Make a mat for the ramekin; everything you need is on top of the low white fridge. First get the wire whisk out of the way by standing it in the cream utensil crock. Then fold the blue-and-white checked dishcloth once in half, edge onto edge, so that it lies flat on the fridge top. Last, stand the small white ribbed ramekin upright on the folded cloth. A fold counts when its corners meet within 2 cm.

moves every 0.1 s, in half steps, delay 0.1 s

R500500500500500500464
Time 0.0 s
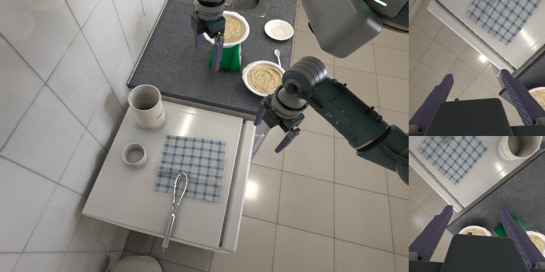C565 R506628371500600500448500585080e520572425 L546641317500600500448500585080e587584280

R498500496498504500500 L498494496
R495498487498508500500 L497488490500502500500
R491496471494518501500 L493472475500504502500
R487494454490528501500 L487454460500506504500
R483492440486538502500 L480438447498510504500
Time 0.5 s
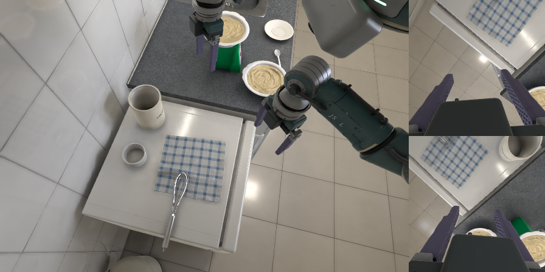C565 R504628367499600497456503590054e520573423 L545637313499600500449500586080e587582278

R480490427484546502500 L477426437497512506500
R477488419482552502500 L476420431497512506500e498444451
R476488417480552500500 L478418429497512506500e498434449
R476486417480552500500 L476416429497512506500e500426452
R477486421480550498500 L478420431499512506500e505432460
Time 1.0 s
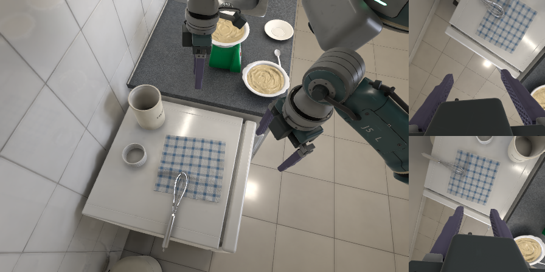C565 R499625348495598483497517598044e519579411 L539617296494600498459499591080e587570266

R477484419478552495500 L482424427499514506500e514442465
R477482419476550495500 L494432427497518508500e528456469
R477482419477550493500 L513444425495524511500e554466466
R477480421477550491500 L532456419494530515500
R477478421475550489500 L541468424494532515500
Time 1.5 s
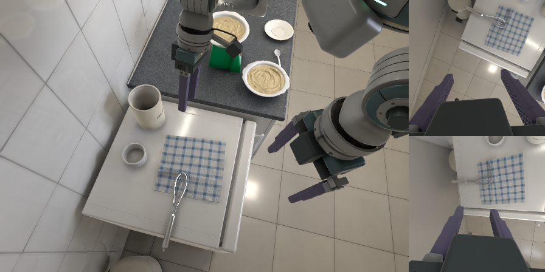C565 R492620326488594468542534584044e519582396 L538599277485599498475498597080e593556257

R477478423475548489500 L544478433494530513500
R477476421473548487500 L538486448497526512500
R477476421473546487500 L524492467497518508500
R477474423474546485500 L512496483498508504500
R479474423472544483500 L505498493
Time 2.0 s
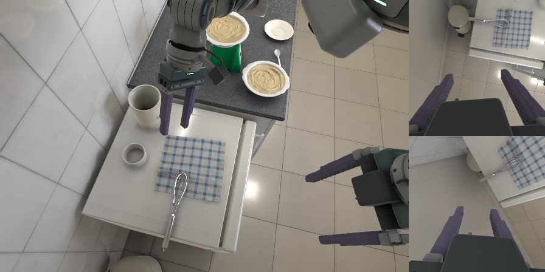C565 R486614304482586453579542545044e523581378 L547594263474597499498500600080e615550252

R479472425472544481500 L502500498500500500500
R479470425472544481500
R479468425470542478500
R478468427470540478500
R478470433472538479500
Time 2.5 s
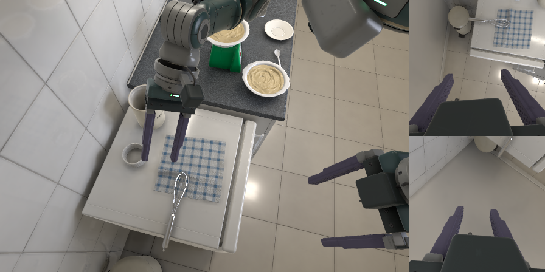C565 R481607286477577441595532506044e525577366 L547594263474597499498500600080e615550252

R481474439474534481500
R487480456482526486500
R491486473487516492500
R494492485492508497500
hold
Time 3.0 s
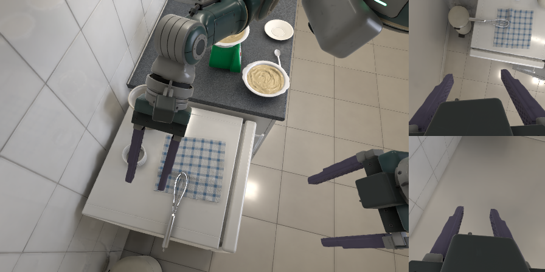C565 R477602274472570434596517478044e527569357 L547594263474597499498500600080e615550252

hold
R500500500
R500502500 L500504500
R500510500e496510502 L500510500e500508500
R500522500e496522504 L500522500e500520500
R500532500e498532502 L500532500e500532500
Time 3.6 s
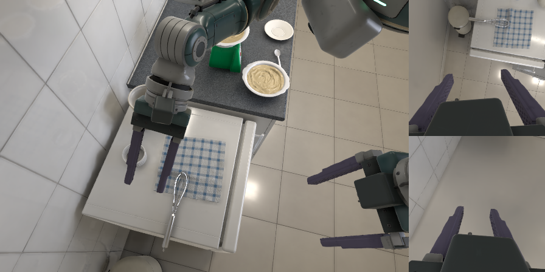C565 R477602274472570434596517478044e526570357 L547595263474597499498500600080e615551252

R500540500e500538500 L500540500e500538500
R500550500e502544500 L500548500e502544500
R500552500e502544500 L500552500e502546500
R500546500e500542500 L500546500e500542500
R500542500e500542500 L500542500e500542500
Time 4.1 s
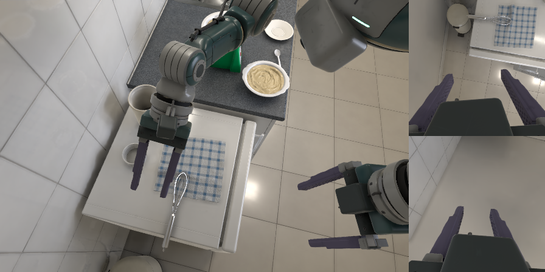C565 R477614274472570434596517478044e526580358 L547607263474597499498500600080e616561252

R500542500e500542500 L500540500e500542500
R500540500e500542500 L500540500e500542500
R500542500e500542500 L500542500e500542500
R500540500e500542500 L500540500e500542500
R500542500e500542500 L500542500e500542500
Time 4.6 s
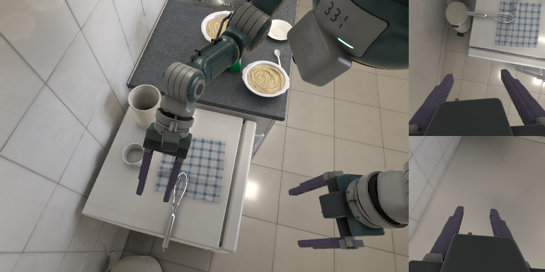C565 R477625274472570434596517478044e526591358 L547618263474597499498500600080e616572252

R500540500e500542500 L500542500e500542500
R500542500e500542500 L500542500e500542500
R500542500e500542500 L500542500e500542500
R500542500e500542500 L500540500e500542500
R500540500e500542500 L500540500e500542500
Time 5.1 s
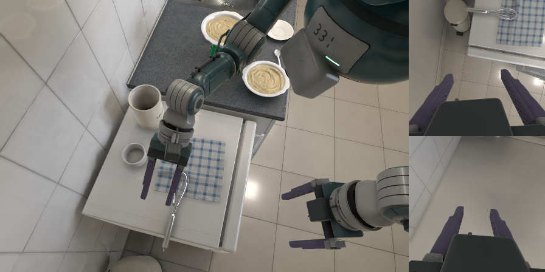C565 R477637274472570434596517478044e526604358 L547630263474597499498500600080e616585252

R500542500e500542500 L500544500e500542500
R500542500e500542500 L500544500e500542500
R500542500e500542500 L500542500e500542500
R500542500e500542500 L500540500e500542500
R500540500e500542500 L500540500e500540500
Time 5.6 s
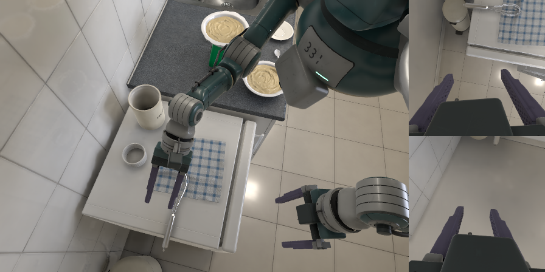C565 R477648274472570434596518478044e526615358 L547641263474597499498500600080e616596252

R500540500e500542500 L500538500e500542500
R500534500e498542500 L500534500e498542500
R500524500e498534500 L500526500e498534500
R500514500e498520500 L500514500e498518500
hold
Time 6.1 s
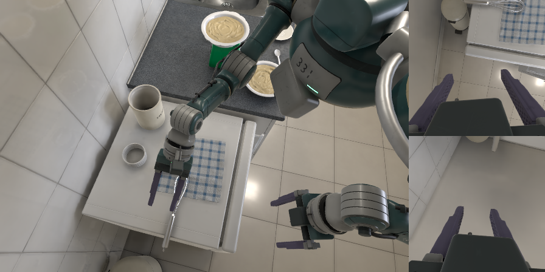C565 R477656274472570434596517478044e526624358 L547649263474597499498500600080e615605252

L500502500
hold
hold
hold
R500502500 L500502500
R500510500e500508500 L500510500e500510500
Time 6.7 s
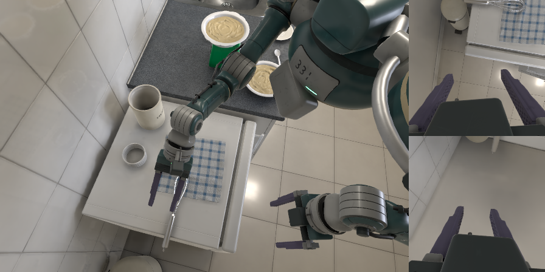C565 R477657274472570434596518478044e526625358 L547650263474597499498500600080e615605252

R500520500e500520500 L500520500e500520500
R500530502e500532500 L500530500e500530500
R500538500e500538500 L500538500e500538500
R500548500e502542500 L500548500e500544500
R500552500e502544500 L500552500e502546500
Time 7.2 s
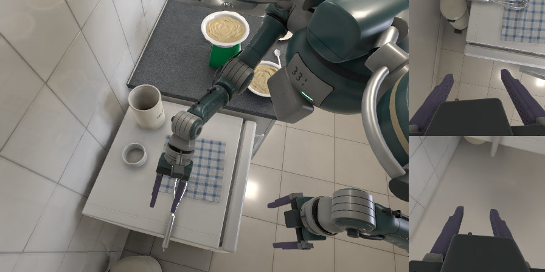C565 R477664274472570434596517478044e526630358 L547657263474597499497500600080e615611252

R500550500e502544500 L500550500e502544500
R500544500e500542500 L500544500e500542500
R500538500e500540500 L500538500e500540500
R500540500e500540500 L500540500e500540500
R500540500e500540500 L500540500e500540500
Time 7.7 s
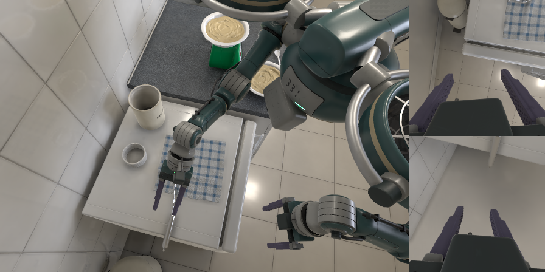C565 R477677274472570434596518478044e526644358 L547670263474597499498500600080e616624252

R500540500e500540500 L500538500e500540500
R500542500e500542500 L500542500e500542500
R500540500e500542500 L500542500e500542500
R500544500e500542500 L500544500e500542500
R500540500e500542500 L500540500e500540500
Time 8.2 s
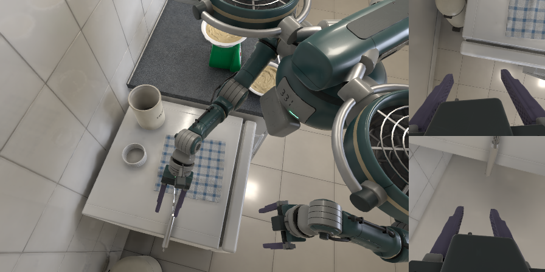C565 R477687274472570434596518478044e526652358 L547680263474597499498500600080e616633252

R500542500e500542500 L500542500e500542500
R500544500e500542500 L500544500e500544500
R500540500e500540500 L500540500e500542500
R500538500e500540500 L500538500e500540500
R500540500e500540500 L500540500e500540500
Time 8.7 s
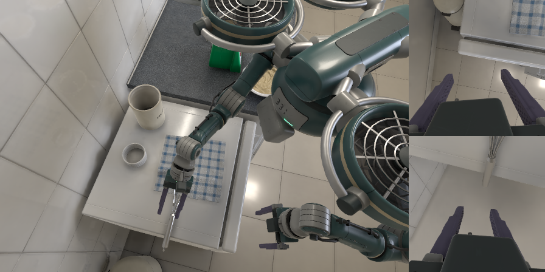C565 R477698274472570434596518478044e526663358 L547691263474597499498500600080e616644252

R500542500e500540500 L500542500e500540500
R500540500e500540500 L500538500e500538500
R500538500e500540500 L500538500e500538500
R500536500e500540500 L500538500e500540500
R500532500e498538500 L500532500e498540500
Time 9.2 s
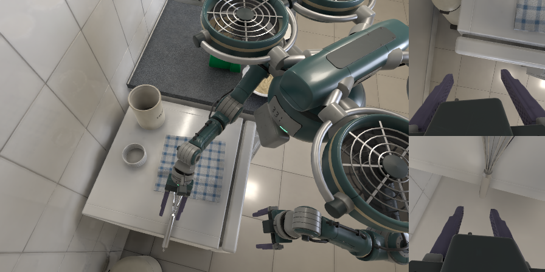C565 R477708274472570434596518478044e526674358 L547701263474597499498500600080e615654252

R500522500e498532500 L500522500e498532500
R500510500e498516500 L500510500
Re500504500 L500504500
hold
hold
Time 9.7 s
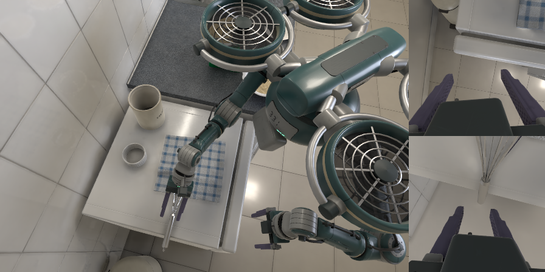C565 R477712274472570434596518478044e526680358 L547705263474597499498500600080e615661252

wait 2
E502488
E508462
E514432
E518413
E517414
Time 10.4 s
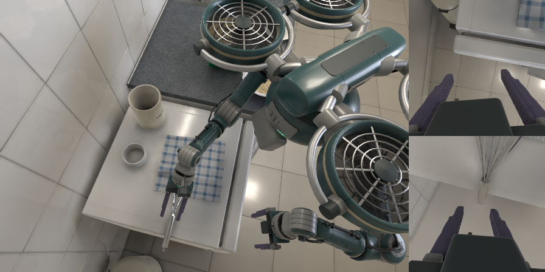C565 R477712274472570434596517478044e526680358 L547705263474597499498500600080e615661252

E513437
hold
hold
hold
hold
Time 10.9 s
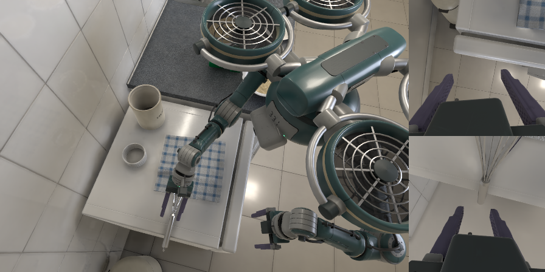C565 R477712274472570434596517478044e526680358 L547705263474597499498500600080e615661252

hold
hold
R500510500
R502524500
R502540502500498500500
R502552502500496500500
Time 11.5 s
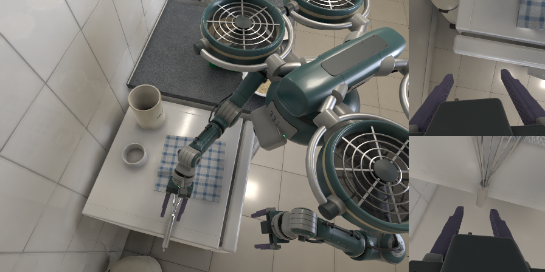C565 R477715274472570434596518478044e526680358 L547705263474597499498500600080e615661252

R500552502
R502546500
R502532500
R500518500
R500508500
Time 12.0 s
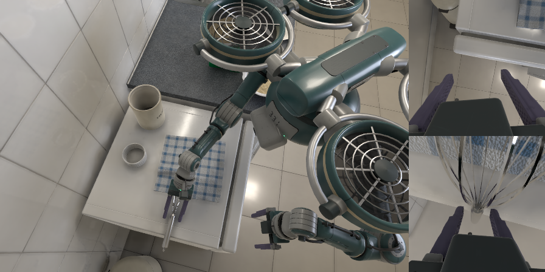C565 R477726274473569433596518480044e527682358 L547705263474597499498500600080e615661252

R500502500
hold
R500498500500500500460
R500500500500500500460
R500500500500500500460
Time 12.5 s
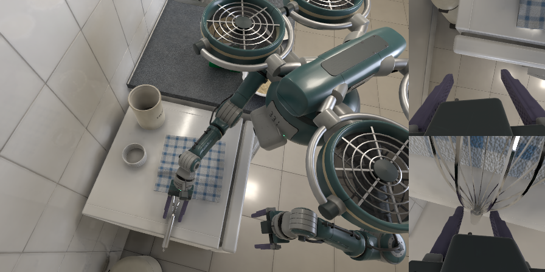C565 R477727274473570433596518480043e527682358 L547705263474597499498500600080e615661252

R500500500500500500460
R500500500500500500467
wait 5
R500500500
hold
Re506500493
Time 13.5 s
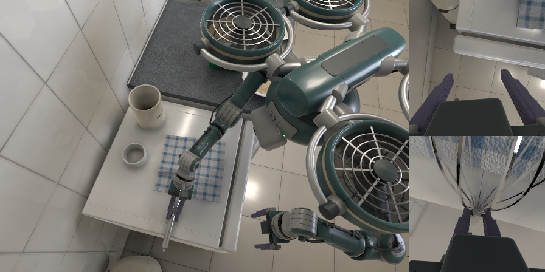C565 R477727274473569433596517480020e527682358 L547705263474597499498500600080e615661252

R500498500
R500490500
R498478500
R495460503502500502500
R492446511507500506500
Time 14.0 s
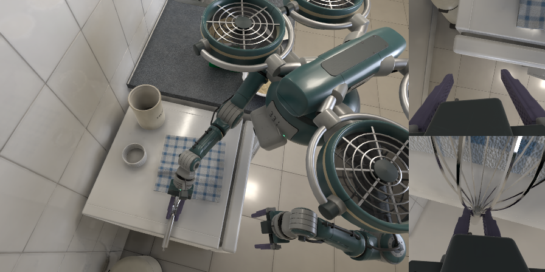C565 R477725274473570433596517480020e528682357 L547705263474597499498500600080e615661252

R482444527516500512500
R471450541525500518500
R459460559533498525500
R452466572541498529500
R450468581547498530500
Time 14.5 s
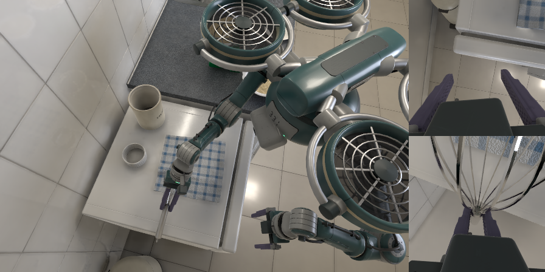C565 R470711285462577448592536486020e524679359 L547705263474597499498500600080e615661252

R454464584547498530500
R457460587550498527500
R461456590552498525500
R464448593553496521500e481476504
R468442593554496517500
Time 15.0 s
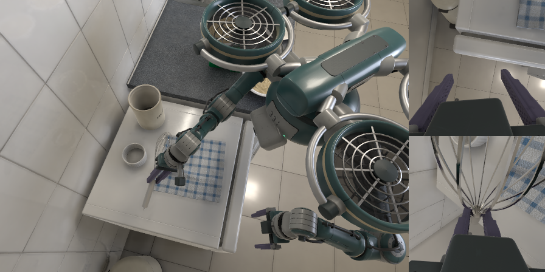C565 R460702305445581479582557507020e520675361 L547705263474597499498500600080e615661252

R474436595554498515500
R476430595556500514500
R482426594557500512500
R486424585553500509500e485468501
R491436570544500505500e510490480
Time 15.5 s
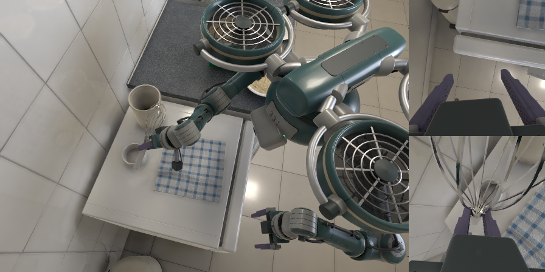C565 R454685329435574517574557537020e514668363 L547705263474597499498500600080e615661252

R497456553535502501500e522502472
R501466545531502500500e521504476
R499462545530502502500e519502479
R503452556539502500500e516500483
R506444571547504498500e510500490
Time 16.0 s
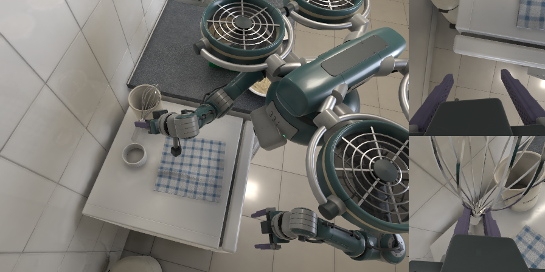C565 R453672345433563540573544553020e518667358 L547705263474597499498500600080e615661252

R510446578554508497500e507506495
R515458575556508496500e505518503
R517474565552508495500e507528506
R517486557544510495500e511532506
R512494539532508494500e509526506
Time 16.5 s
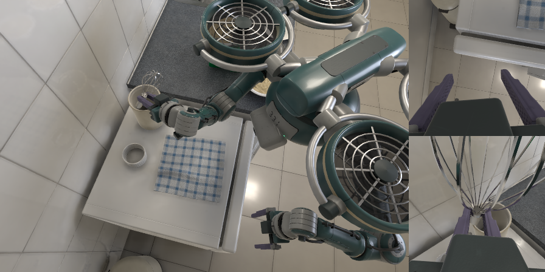C565 R456660363438541567577515562020e520670358 L547705263474597499498500600080e615661252

R509496524521504496500e507518504
R503498513e504510501
hold
hold
hold
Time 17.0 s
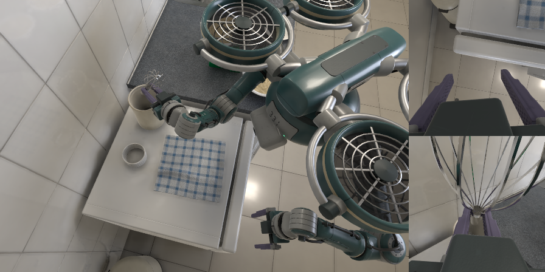C565 R458659369442531575579502561020e521674358 L547705263474597499498500600080e615661252

R498506502498500498500
R497514504493500494500e505500495
R492526509486500489500e508498491
R489538512479500483500
R486552518474500478500
R483560521468500475500
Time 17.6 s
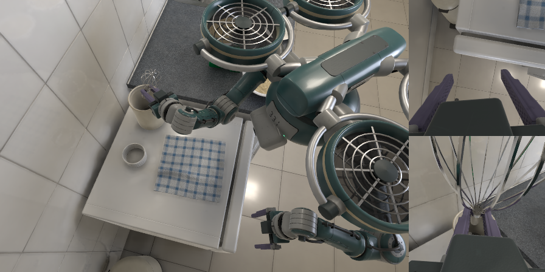C565 R456665371445542572580502560020e522673357 L547705263474597499498500600080e615661252

R483564523467500475500
R483564521467500475500
R483566523467500473500e486488509
R483570523467500473500e481484510
R484566519468500475500
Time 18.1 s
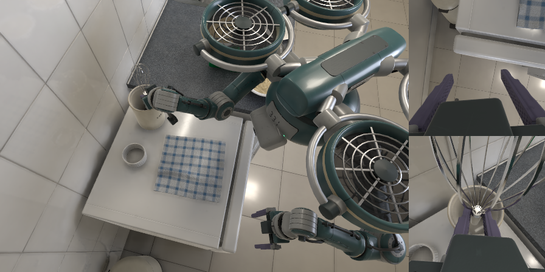C565 R452681377459573555580501560020e518671360 L547705263474597499498500600080e615661252

R484562519470500477500
R486554518475500481500
R489548514479500483500
R492540511484500488500
R494530507488500491500
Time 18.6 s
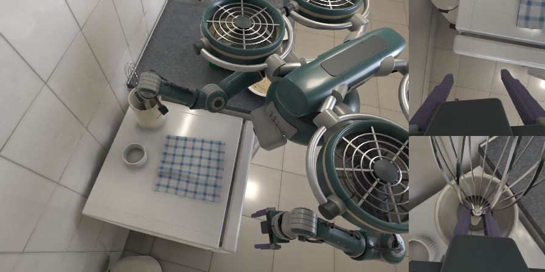C565 R448697381475591534580500560020e512668366 L547705263474597499498500600080e615661252

R497520504493500494500
R497512504496500497516
hold
hold
hold
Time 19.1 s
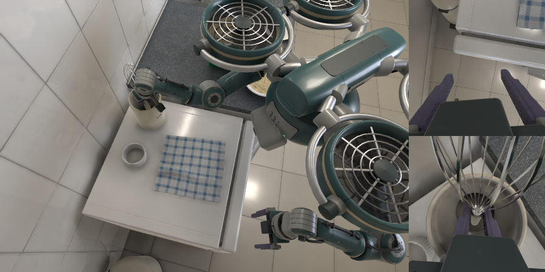C565 R447702383479594528580500560025e511668369 L547705263474597499498500600080e615661252

hold
hold
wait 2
R501490496 L492504507500502498460
R504478493 L484510517499502496460
R509458488 L469520532500504492460
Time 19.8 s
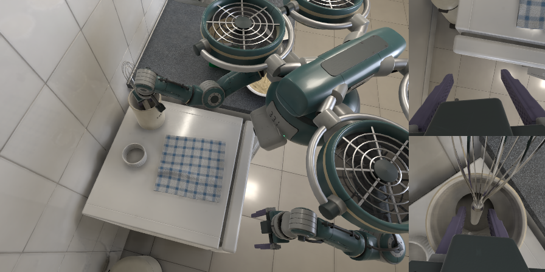C565 R447702382479594528580500560036e511667369 L546705263474597499498500600080e614661252

R512444482e503466478 L454528545498508489500
R515436466498494502500e510456463 L441536559499510485460
R515438456498488502500e518462463 L437538564499510484460
R511462468500490502500e506480483 L458524542498506489467
R505486487e497500504 L484510517
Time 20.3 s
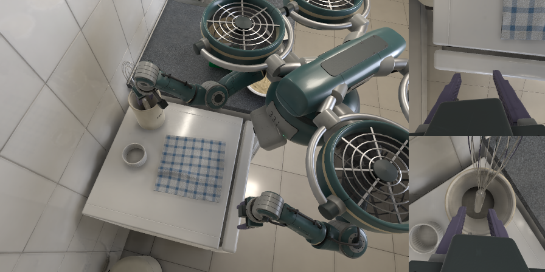C565 R450688376477594526578502563036e512659362 L534713275486599500505501600049e594667257

R503500495500498500489e496510509 L497504504
R507494465499484504500e511510486 L476516526501504494500
R512486425498466508500 L448530552501508488500
R514492397499454512500 L438536562499510485500
R513508388499450514500 L445534558499508485500
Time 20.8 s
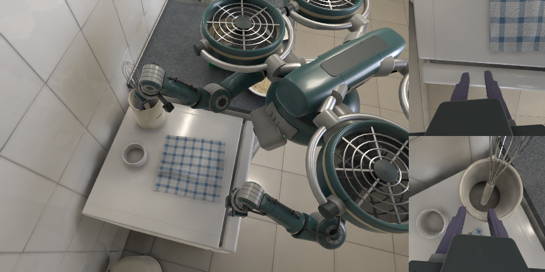C565 R452685366470593522568504573036e515661359 L527717283492600500509501600025e583668262

R514526386501448516500e547542469 L461524541500506490500
R513538388503450517500e542552484 L474514525501504496500
R514550393503452517500e535560499 L487508512
R513556401503456517500e527560510
R514566405504458519500e521560519 L500500500500500500500
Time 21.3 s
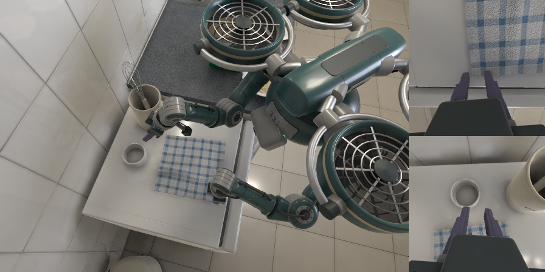C565 R456691337451587507529509595025e526672353 L518723293500600500514500599025e570669273

R514574407506460520500e515556526
R512578415506464518500e508544528
R509582418506466518500e503534525
R509578428505470517500e505524515
R509572439505474515500
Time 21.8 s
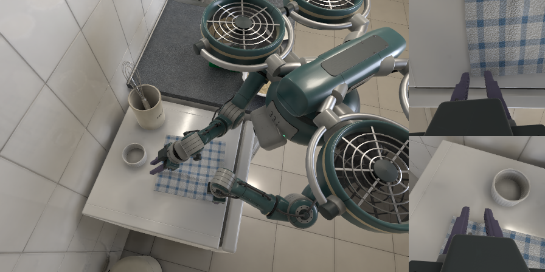C565 R459710314437577493494504600025e530684358 L518723293500600500514500599025e570669273

R505550458504482511500
R501532474503490507500
R498514489
R498504498500498500500
hold
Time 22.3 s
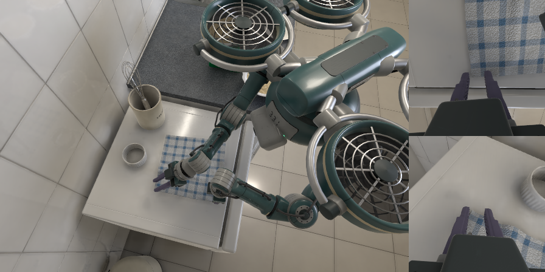C565 R461722303432572486479500598025e532685358 L518723293500600500514500599025e570669273

hold
hold
hold
R498508500 L500508500
R498518498 L500518500
R500528498 L500530500
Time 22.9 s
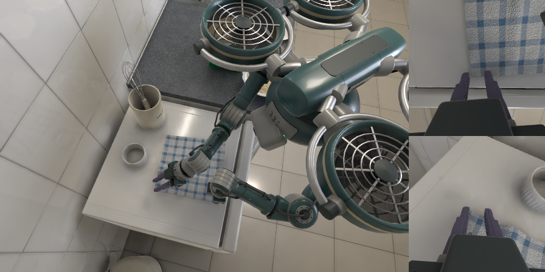C565 R460723303432572486479500598025e531685358 L518724293500600500513500599025e570669274

R500532498 L500534500
R500528500 L500526500
R500516500 L500516500
R500508500
R502508500500500500500 L500504500
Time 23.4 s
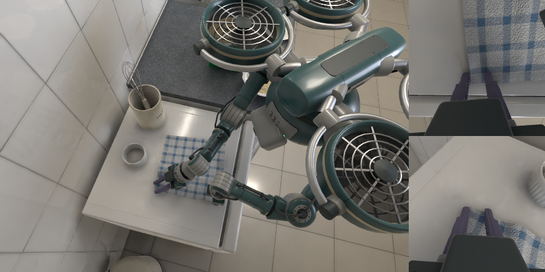C565 R460728303432572485479500598025e532686358 L518730292500600500514500599025e571672274

hold
R504508503500500498490 L502504500500500500490
R504508503500500498490 L502504500500500500490
R504508503500500498490 L502504500500500500490
hold
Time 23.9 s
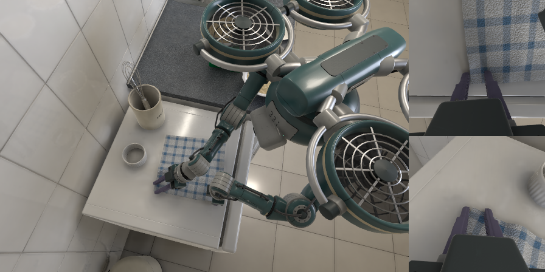C565 R460728303431571485479500598025e532686358 L518730292500600500514500599024e571672274

L502504500498500500490
R504508503500500498491 L502504500498500500493
R503508505500500498492 L502504498498500500495
R504508503500500498492
R504508503501502496492 L504504501500500500500
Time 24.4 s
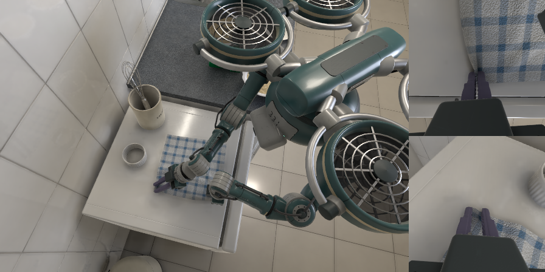C565 R460728303431571485478500598015e532686358 L518730293500600500514500599003e570672275

R504508503501502496494
hold
R504508503500500498495
hold
hold
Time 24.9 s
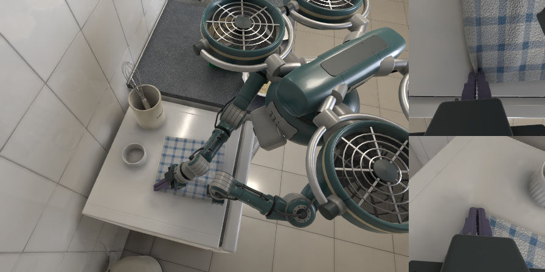C565 R460728302432571485479500598002e532686358 L518730293499600500514500599003e571672275

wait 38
R503502505 L504498501
R503494507 L504490503
R503478507 L501476504
R500462508 L500460508
R502446511 L499446512
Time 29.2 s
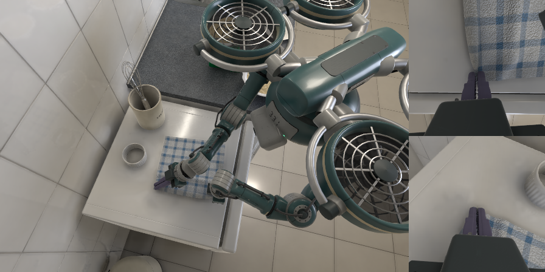C565 R460725304432572485479501598002e532686358 L518727293500600500514500599003e570671274

R503438515 L499438514
R503432517 L501434516e486462499
R503432517 L500432518e489452496
R503438517 L503440517e489446496
R503450515 L503450515e490450498
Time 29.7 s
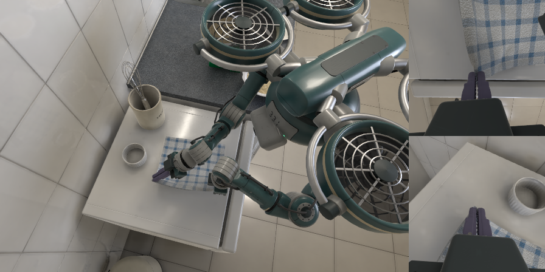C565 R461709307432572485479501598002e531687359 L518710297499600500514500599003e568663274

R502466511 L502464511e494468501
R501480506 L501478506e496480501
R500490502 L500490502e498486500
L500498500e500498500
hold
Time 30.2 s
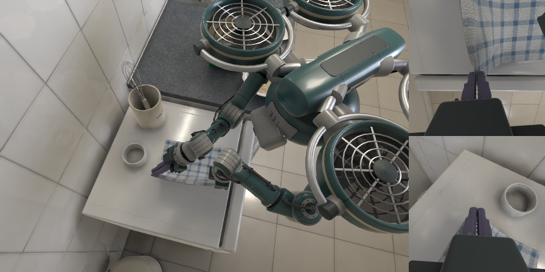C565 R461702309432572485479500598002e530685359 L518703299500600500514500599003e566654273

hold
hold
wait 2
R500500502
R500504508500502498500 L501504506
R501508516501504494500 L503508517
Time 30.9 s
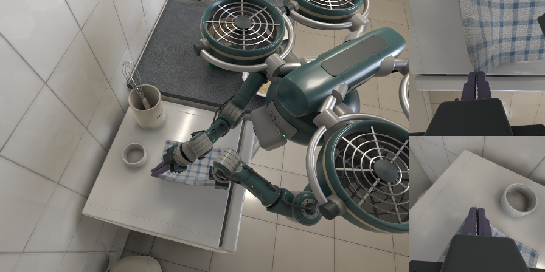C565 R461702310432572485479500598002e530685359 L518703299500600500514500599003e566655273

R504516529501508486500 L504514531
R505522544501512478500 L507522546
R506530559502516472500 L508528559
R508534567502520470500 L511532566
R508536567502520470500 L510534570
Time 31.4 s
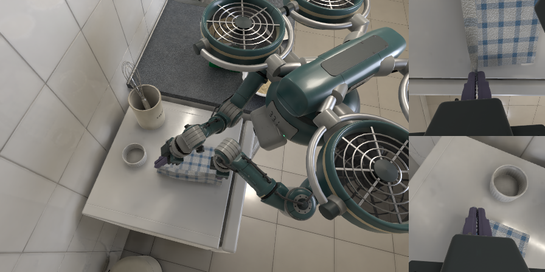C565 R463708320445583492489502599002e529686361 L520709310500600500514500599003e564658277

R508538567503520468500 L510536570
R509540565502518470500 L509538565
R508540561502518472500 L509538563
R508540557503516474500 L508538559
R507538555503514478500 L507538555
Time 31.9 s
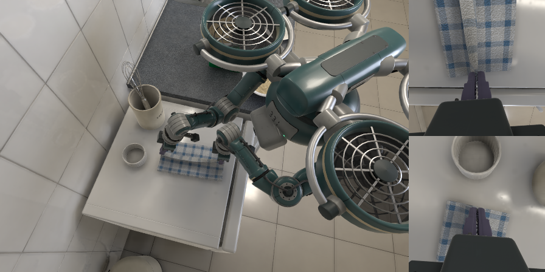C565 R465719339471596501508501600002e524686366 L523719329500600500514500599003e560665288

R507534546501510484500 L507534544
R506532538501508488500 L506532538
R504528528 L504526529
R504522521 L503520523
R503514513 L503514513
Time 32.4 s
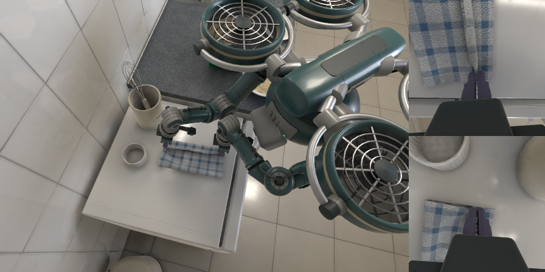C565 R467726347479598503514500599002e524689369 L524727338500600500514500599003e558669294

R500508508500500500535 L501508506500500500534e497496504
L500504502
hold
hold
L500500500
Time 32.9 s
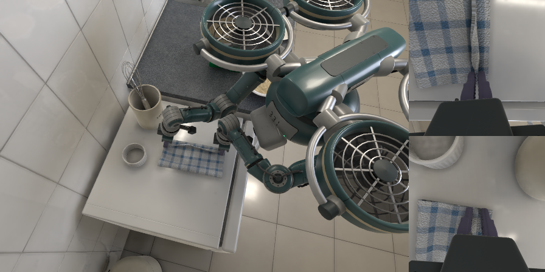C565 R467728349479598503514500599022e525690371 L525728339500600500514500599013e558669295

hold
hold
hold
R500500500500500500478 L500500502500500500478
R501500504 L501500504
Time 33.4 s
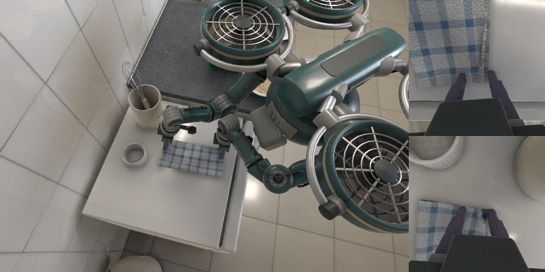C565 R467728349479598503514500599037e525690371 L524728340500600500514500599037e558669295

R502500511 L502500509
R503502517 L503500517
R503502523 L503502523
R503506523 L503506523
R503508517 L503508517
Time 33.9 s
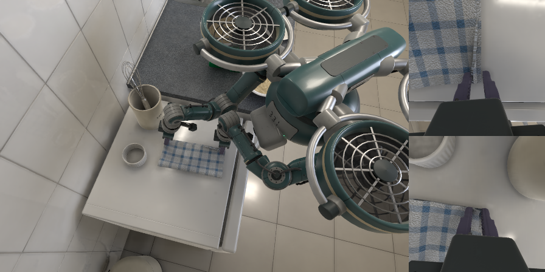C565 R467728353479598503514500599015e525692373 L525728343500600500514500599015e557669298

R502508511 L502508511
R501506504 L501506504
R502504502 L500504502
hold
hold
R500496502 L500494500
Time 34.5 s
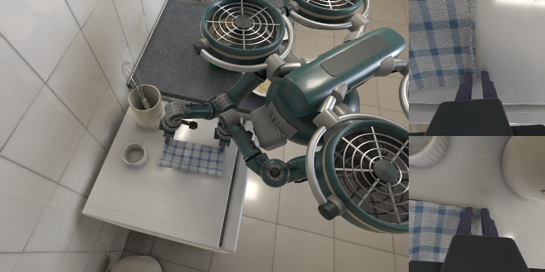C565 R468729355479598503514500599015e526694374 L525730345500600499514501599015e557670300

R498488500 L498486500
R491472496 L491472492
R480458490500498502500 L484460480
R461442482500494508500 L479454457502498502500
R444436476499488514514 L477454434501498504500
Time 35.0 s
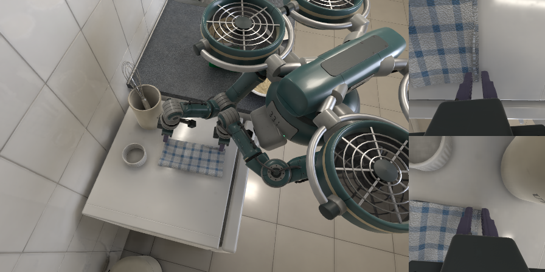C565 R466724354479598503513500599015e523691373 L524724344500600500514500599015e557667299

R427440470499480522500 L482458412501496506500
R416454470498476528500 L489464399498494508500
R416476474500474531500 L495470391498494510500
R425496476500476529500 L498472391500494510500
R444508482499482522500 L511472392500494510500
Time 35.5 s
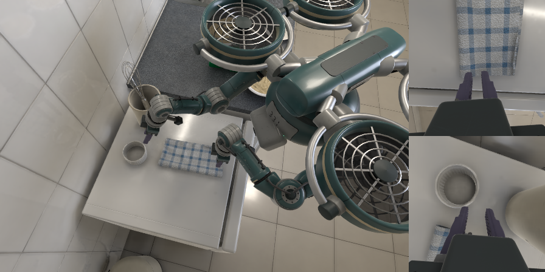C565 R447711347460592497496501600029e515680372 L519714321493600500510501600015e562662282

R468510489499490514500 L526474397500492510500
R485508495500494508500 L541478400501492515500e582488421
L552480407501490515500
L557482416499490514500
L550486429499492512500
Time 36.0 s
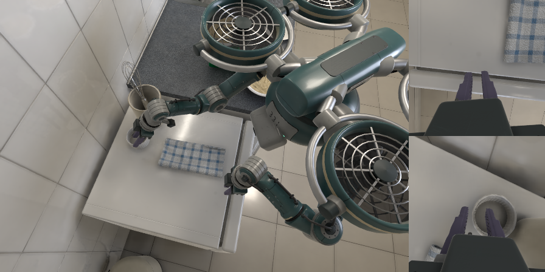C565 R439713345450587493486500599029e515680373 L528707292480598500502500600015e586659258

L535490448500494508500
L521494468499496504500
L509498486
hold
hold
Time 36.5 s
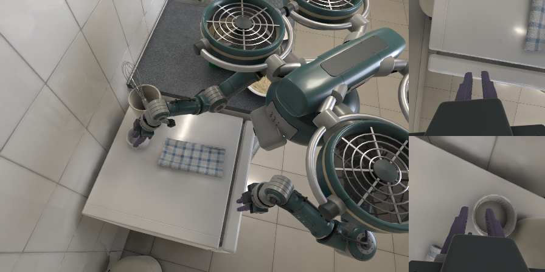C565 R439713345450587493486500599029e515680373 L535705282474596499498500600015e597659254

L500500500
R500502500
R504504499
R509508498
R509518496
R503532495
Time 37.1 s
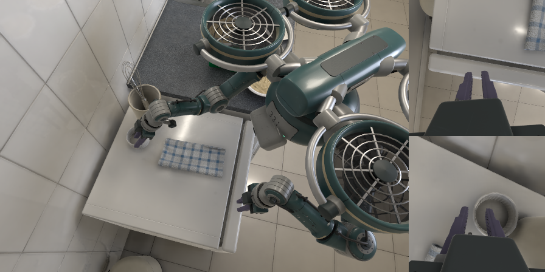C565 R440714344450586493486500599029e515681373 L535705282474597499498501600015e597659254

R495542497
R488544498
R490534500
R492522498
R496512499
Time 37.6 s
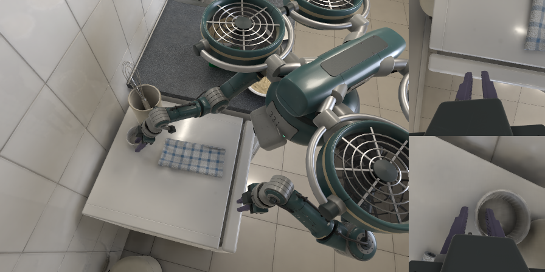C565 R438723344450587494486500599029e516683373 L535705282474597499498501600015e597659254

hold
hold
R500500500500498500472
hold
hold
hold
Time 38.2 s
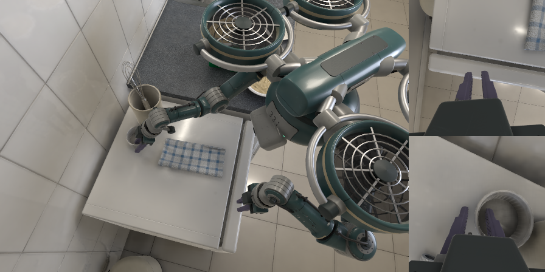C565 R438725343450587493486500599029e516683373 L535705282474597499498501600015e597659254

hold
hold
hold
hold
hold
hold
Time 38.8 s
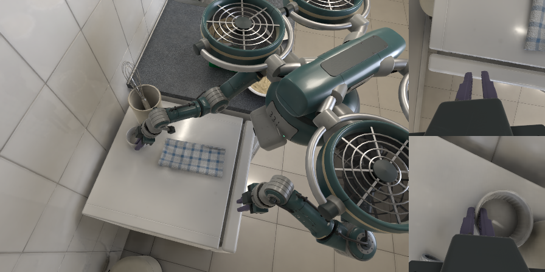C565 R438724344450586493486499599007e516683373 L535705282474597499498501600015e597659254

R500492500
R500482500
R500468498
R500456500
R498458500
R498472500
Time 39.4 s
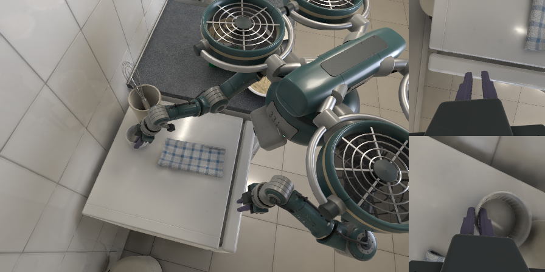C565 R438719343450587493486500599007e515681373 L535705282474597499498501600015e597659254

R500486500
hold
hold
hold
R511498496
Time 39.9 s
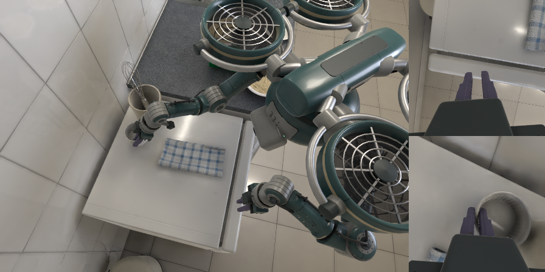C565 R438715343450587493486500599007e515680372 L535705282474597499498501600015e597659254

R526498491
R551500482
R573502475
R590500470
R597500467
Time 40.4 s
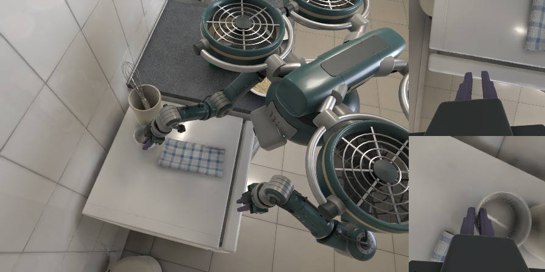C565 R450715339450586493486500599007e520687371 L535705282474597499498501600015e597659254

R599500466
R599502466e552530488
R599502466e551524490
R597502467
R590504470
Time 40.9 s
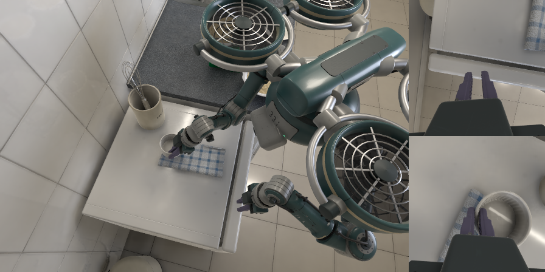C565 R476715330450586493486500599007e535696368 L535705282474597499498501600015e597659254

R579512474
R564520479
R546528483
R526528491
R513526495
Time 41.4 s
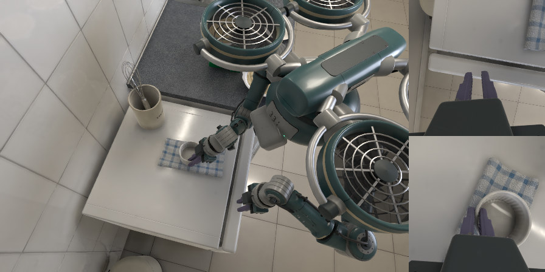C565 R493720324450587493486500599007e547700367 L535705282474597499498501600015e597659254

R504518499
R500510500
R500504500
hold
hold
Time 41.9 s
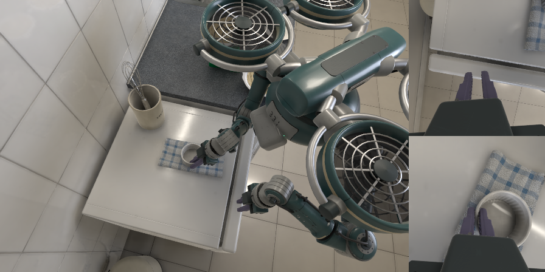C565 R494723324450587494486499599007e549701368 L535705282474597499498501600015e597659254

R500502500498500500519
hold
hold
hold
hold
hold
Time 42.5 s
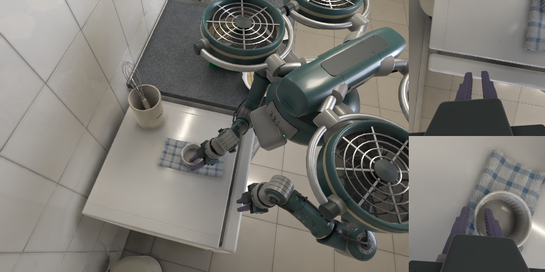C565 R494723324450587493486500599026e549701368 L535705282474597499498501600015e597659254

hold
Re472500515
Re445498529
Re432492533
Re434486531
Re437480528
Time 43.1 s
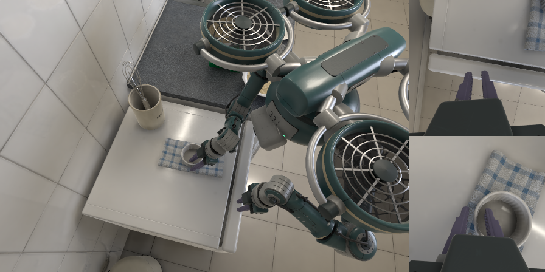C565 R494723324450586493486500599026e540701373 L535705282474597499498501600015e597659254

Re438474524
Re438470522
R500500498e443464519
Re446460515
Re448456514
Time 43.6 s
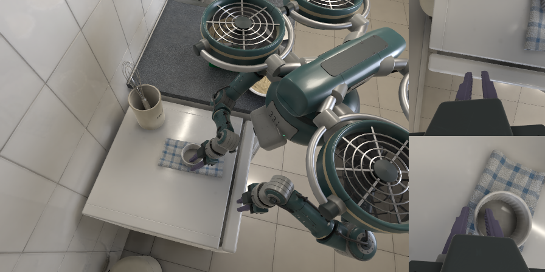C565 R494723324450586493486500599026e524694379 L535705282474597499498501600015e597659254

Re450450512
Re455446509
Re460444506
Re465444503
Re467438499
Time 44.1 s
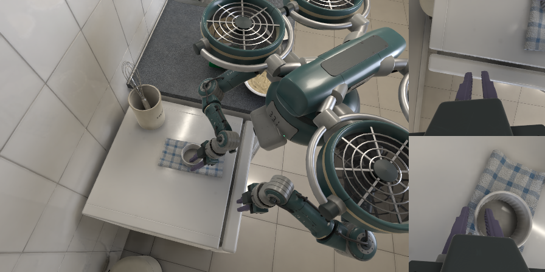C565 R494724324450586493486500599026e512681382 L535705282474597499498501600015e597659254

Re470432496
Re477434491
Re484436486
R500496500e490448490
R500490500500500498500e495470495
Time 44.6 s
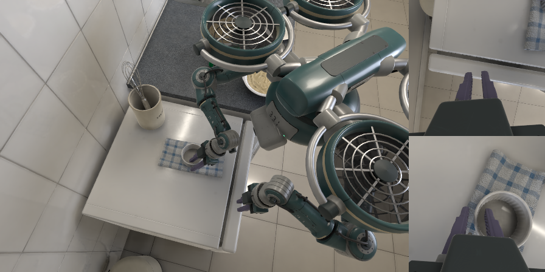C565 R494723324450586493486500599026e505664380 L535705282474597499498501600015e597659254

R500480502501500494500e495480503
R498466502500500492500
R491450506501500488500
R487438512503500484500
R482438519503500484500
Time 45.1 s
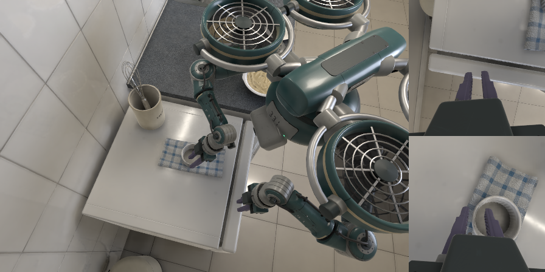C565 R493715325457590494486500599026e503657381 L535705282474597499498501600015e597659254

R481444523503500484500
R483456521502500488500
R489470514502500492500
R494484507
R497494504500500498500
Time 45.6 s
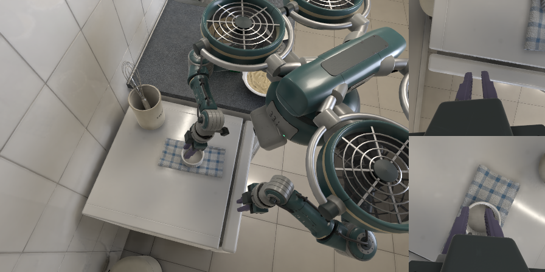C565 R489703330467594495486500599026e502650387 L535705282474597499498501600015e597659254

R500500500
hold
hold
hold
hold
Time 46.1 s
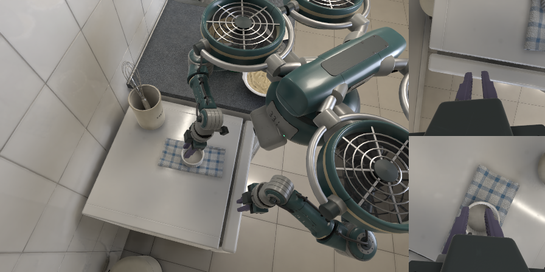C565 R489703330467594495486500599026e502650388 L535705282474597499498501600015e597659254

hold
hold
hold
hold
hold
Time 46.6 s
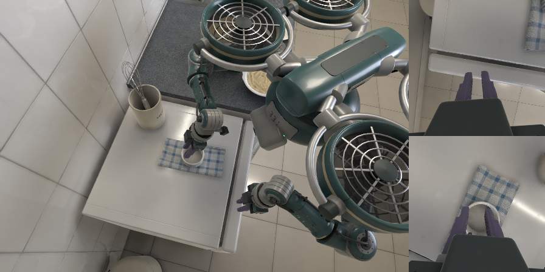C565 R489703330467594495486500599026e502650388 L535705282474597499498501600015e597659254

done
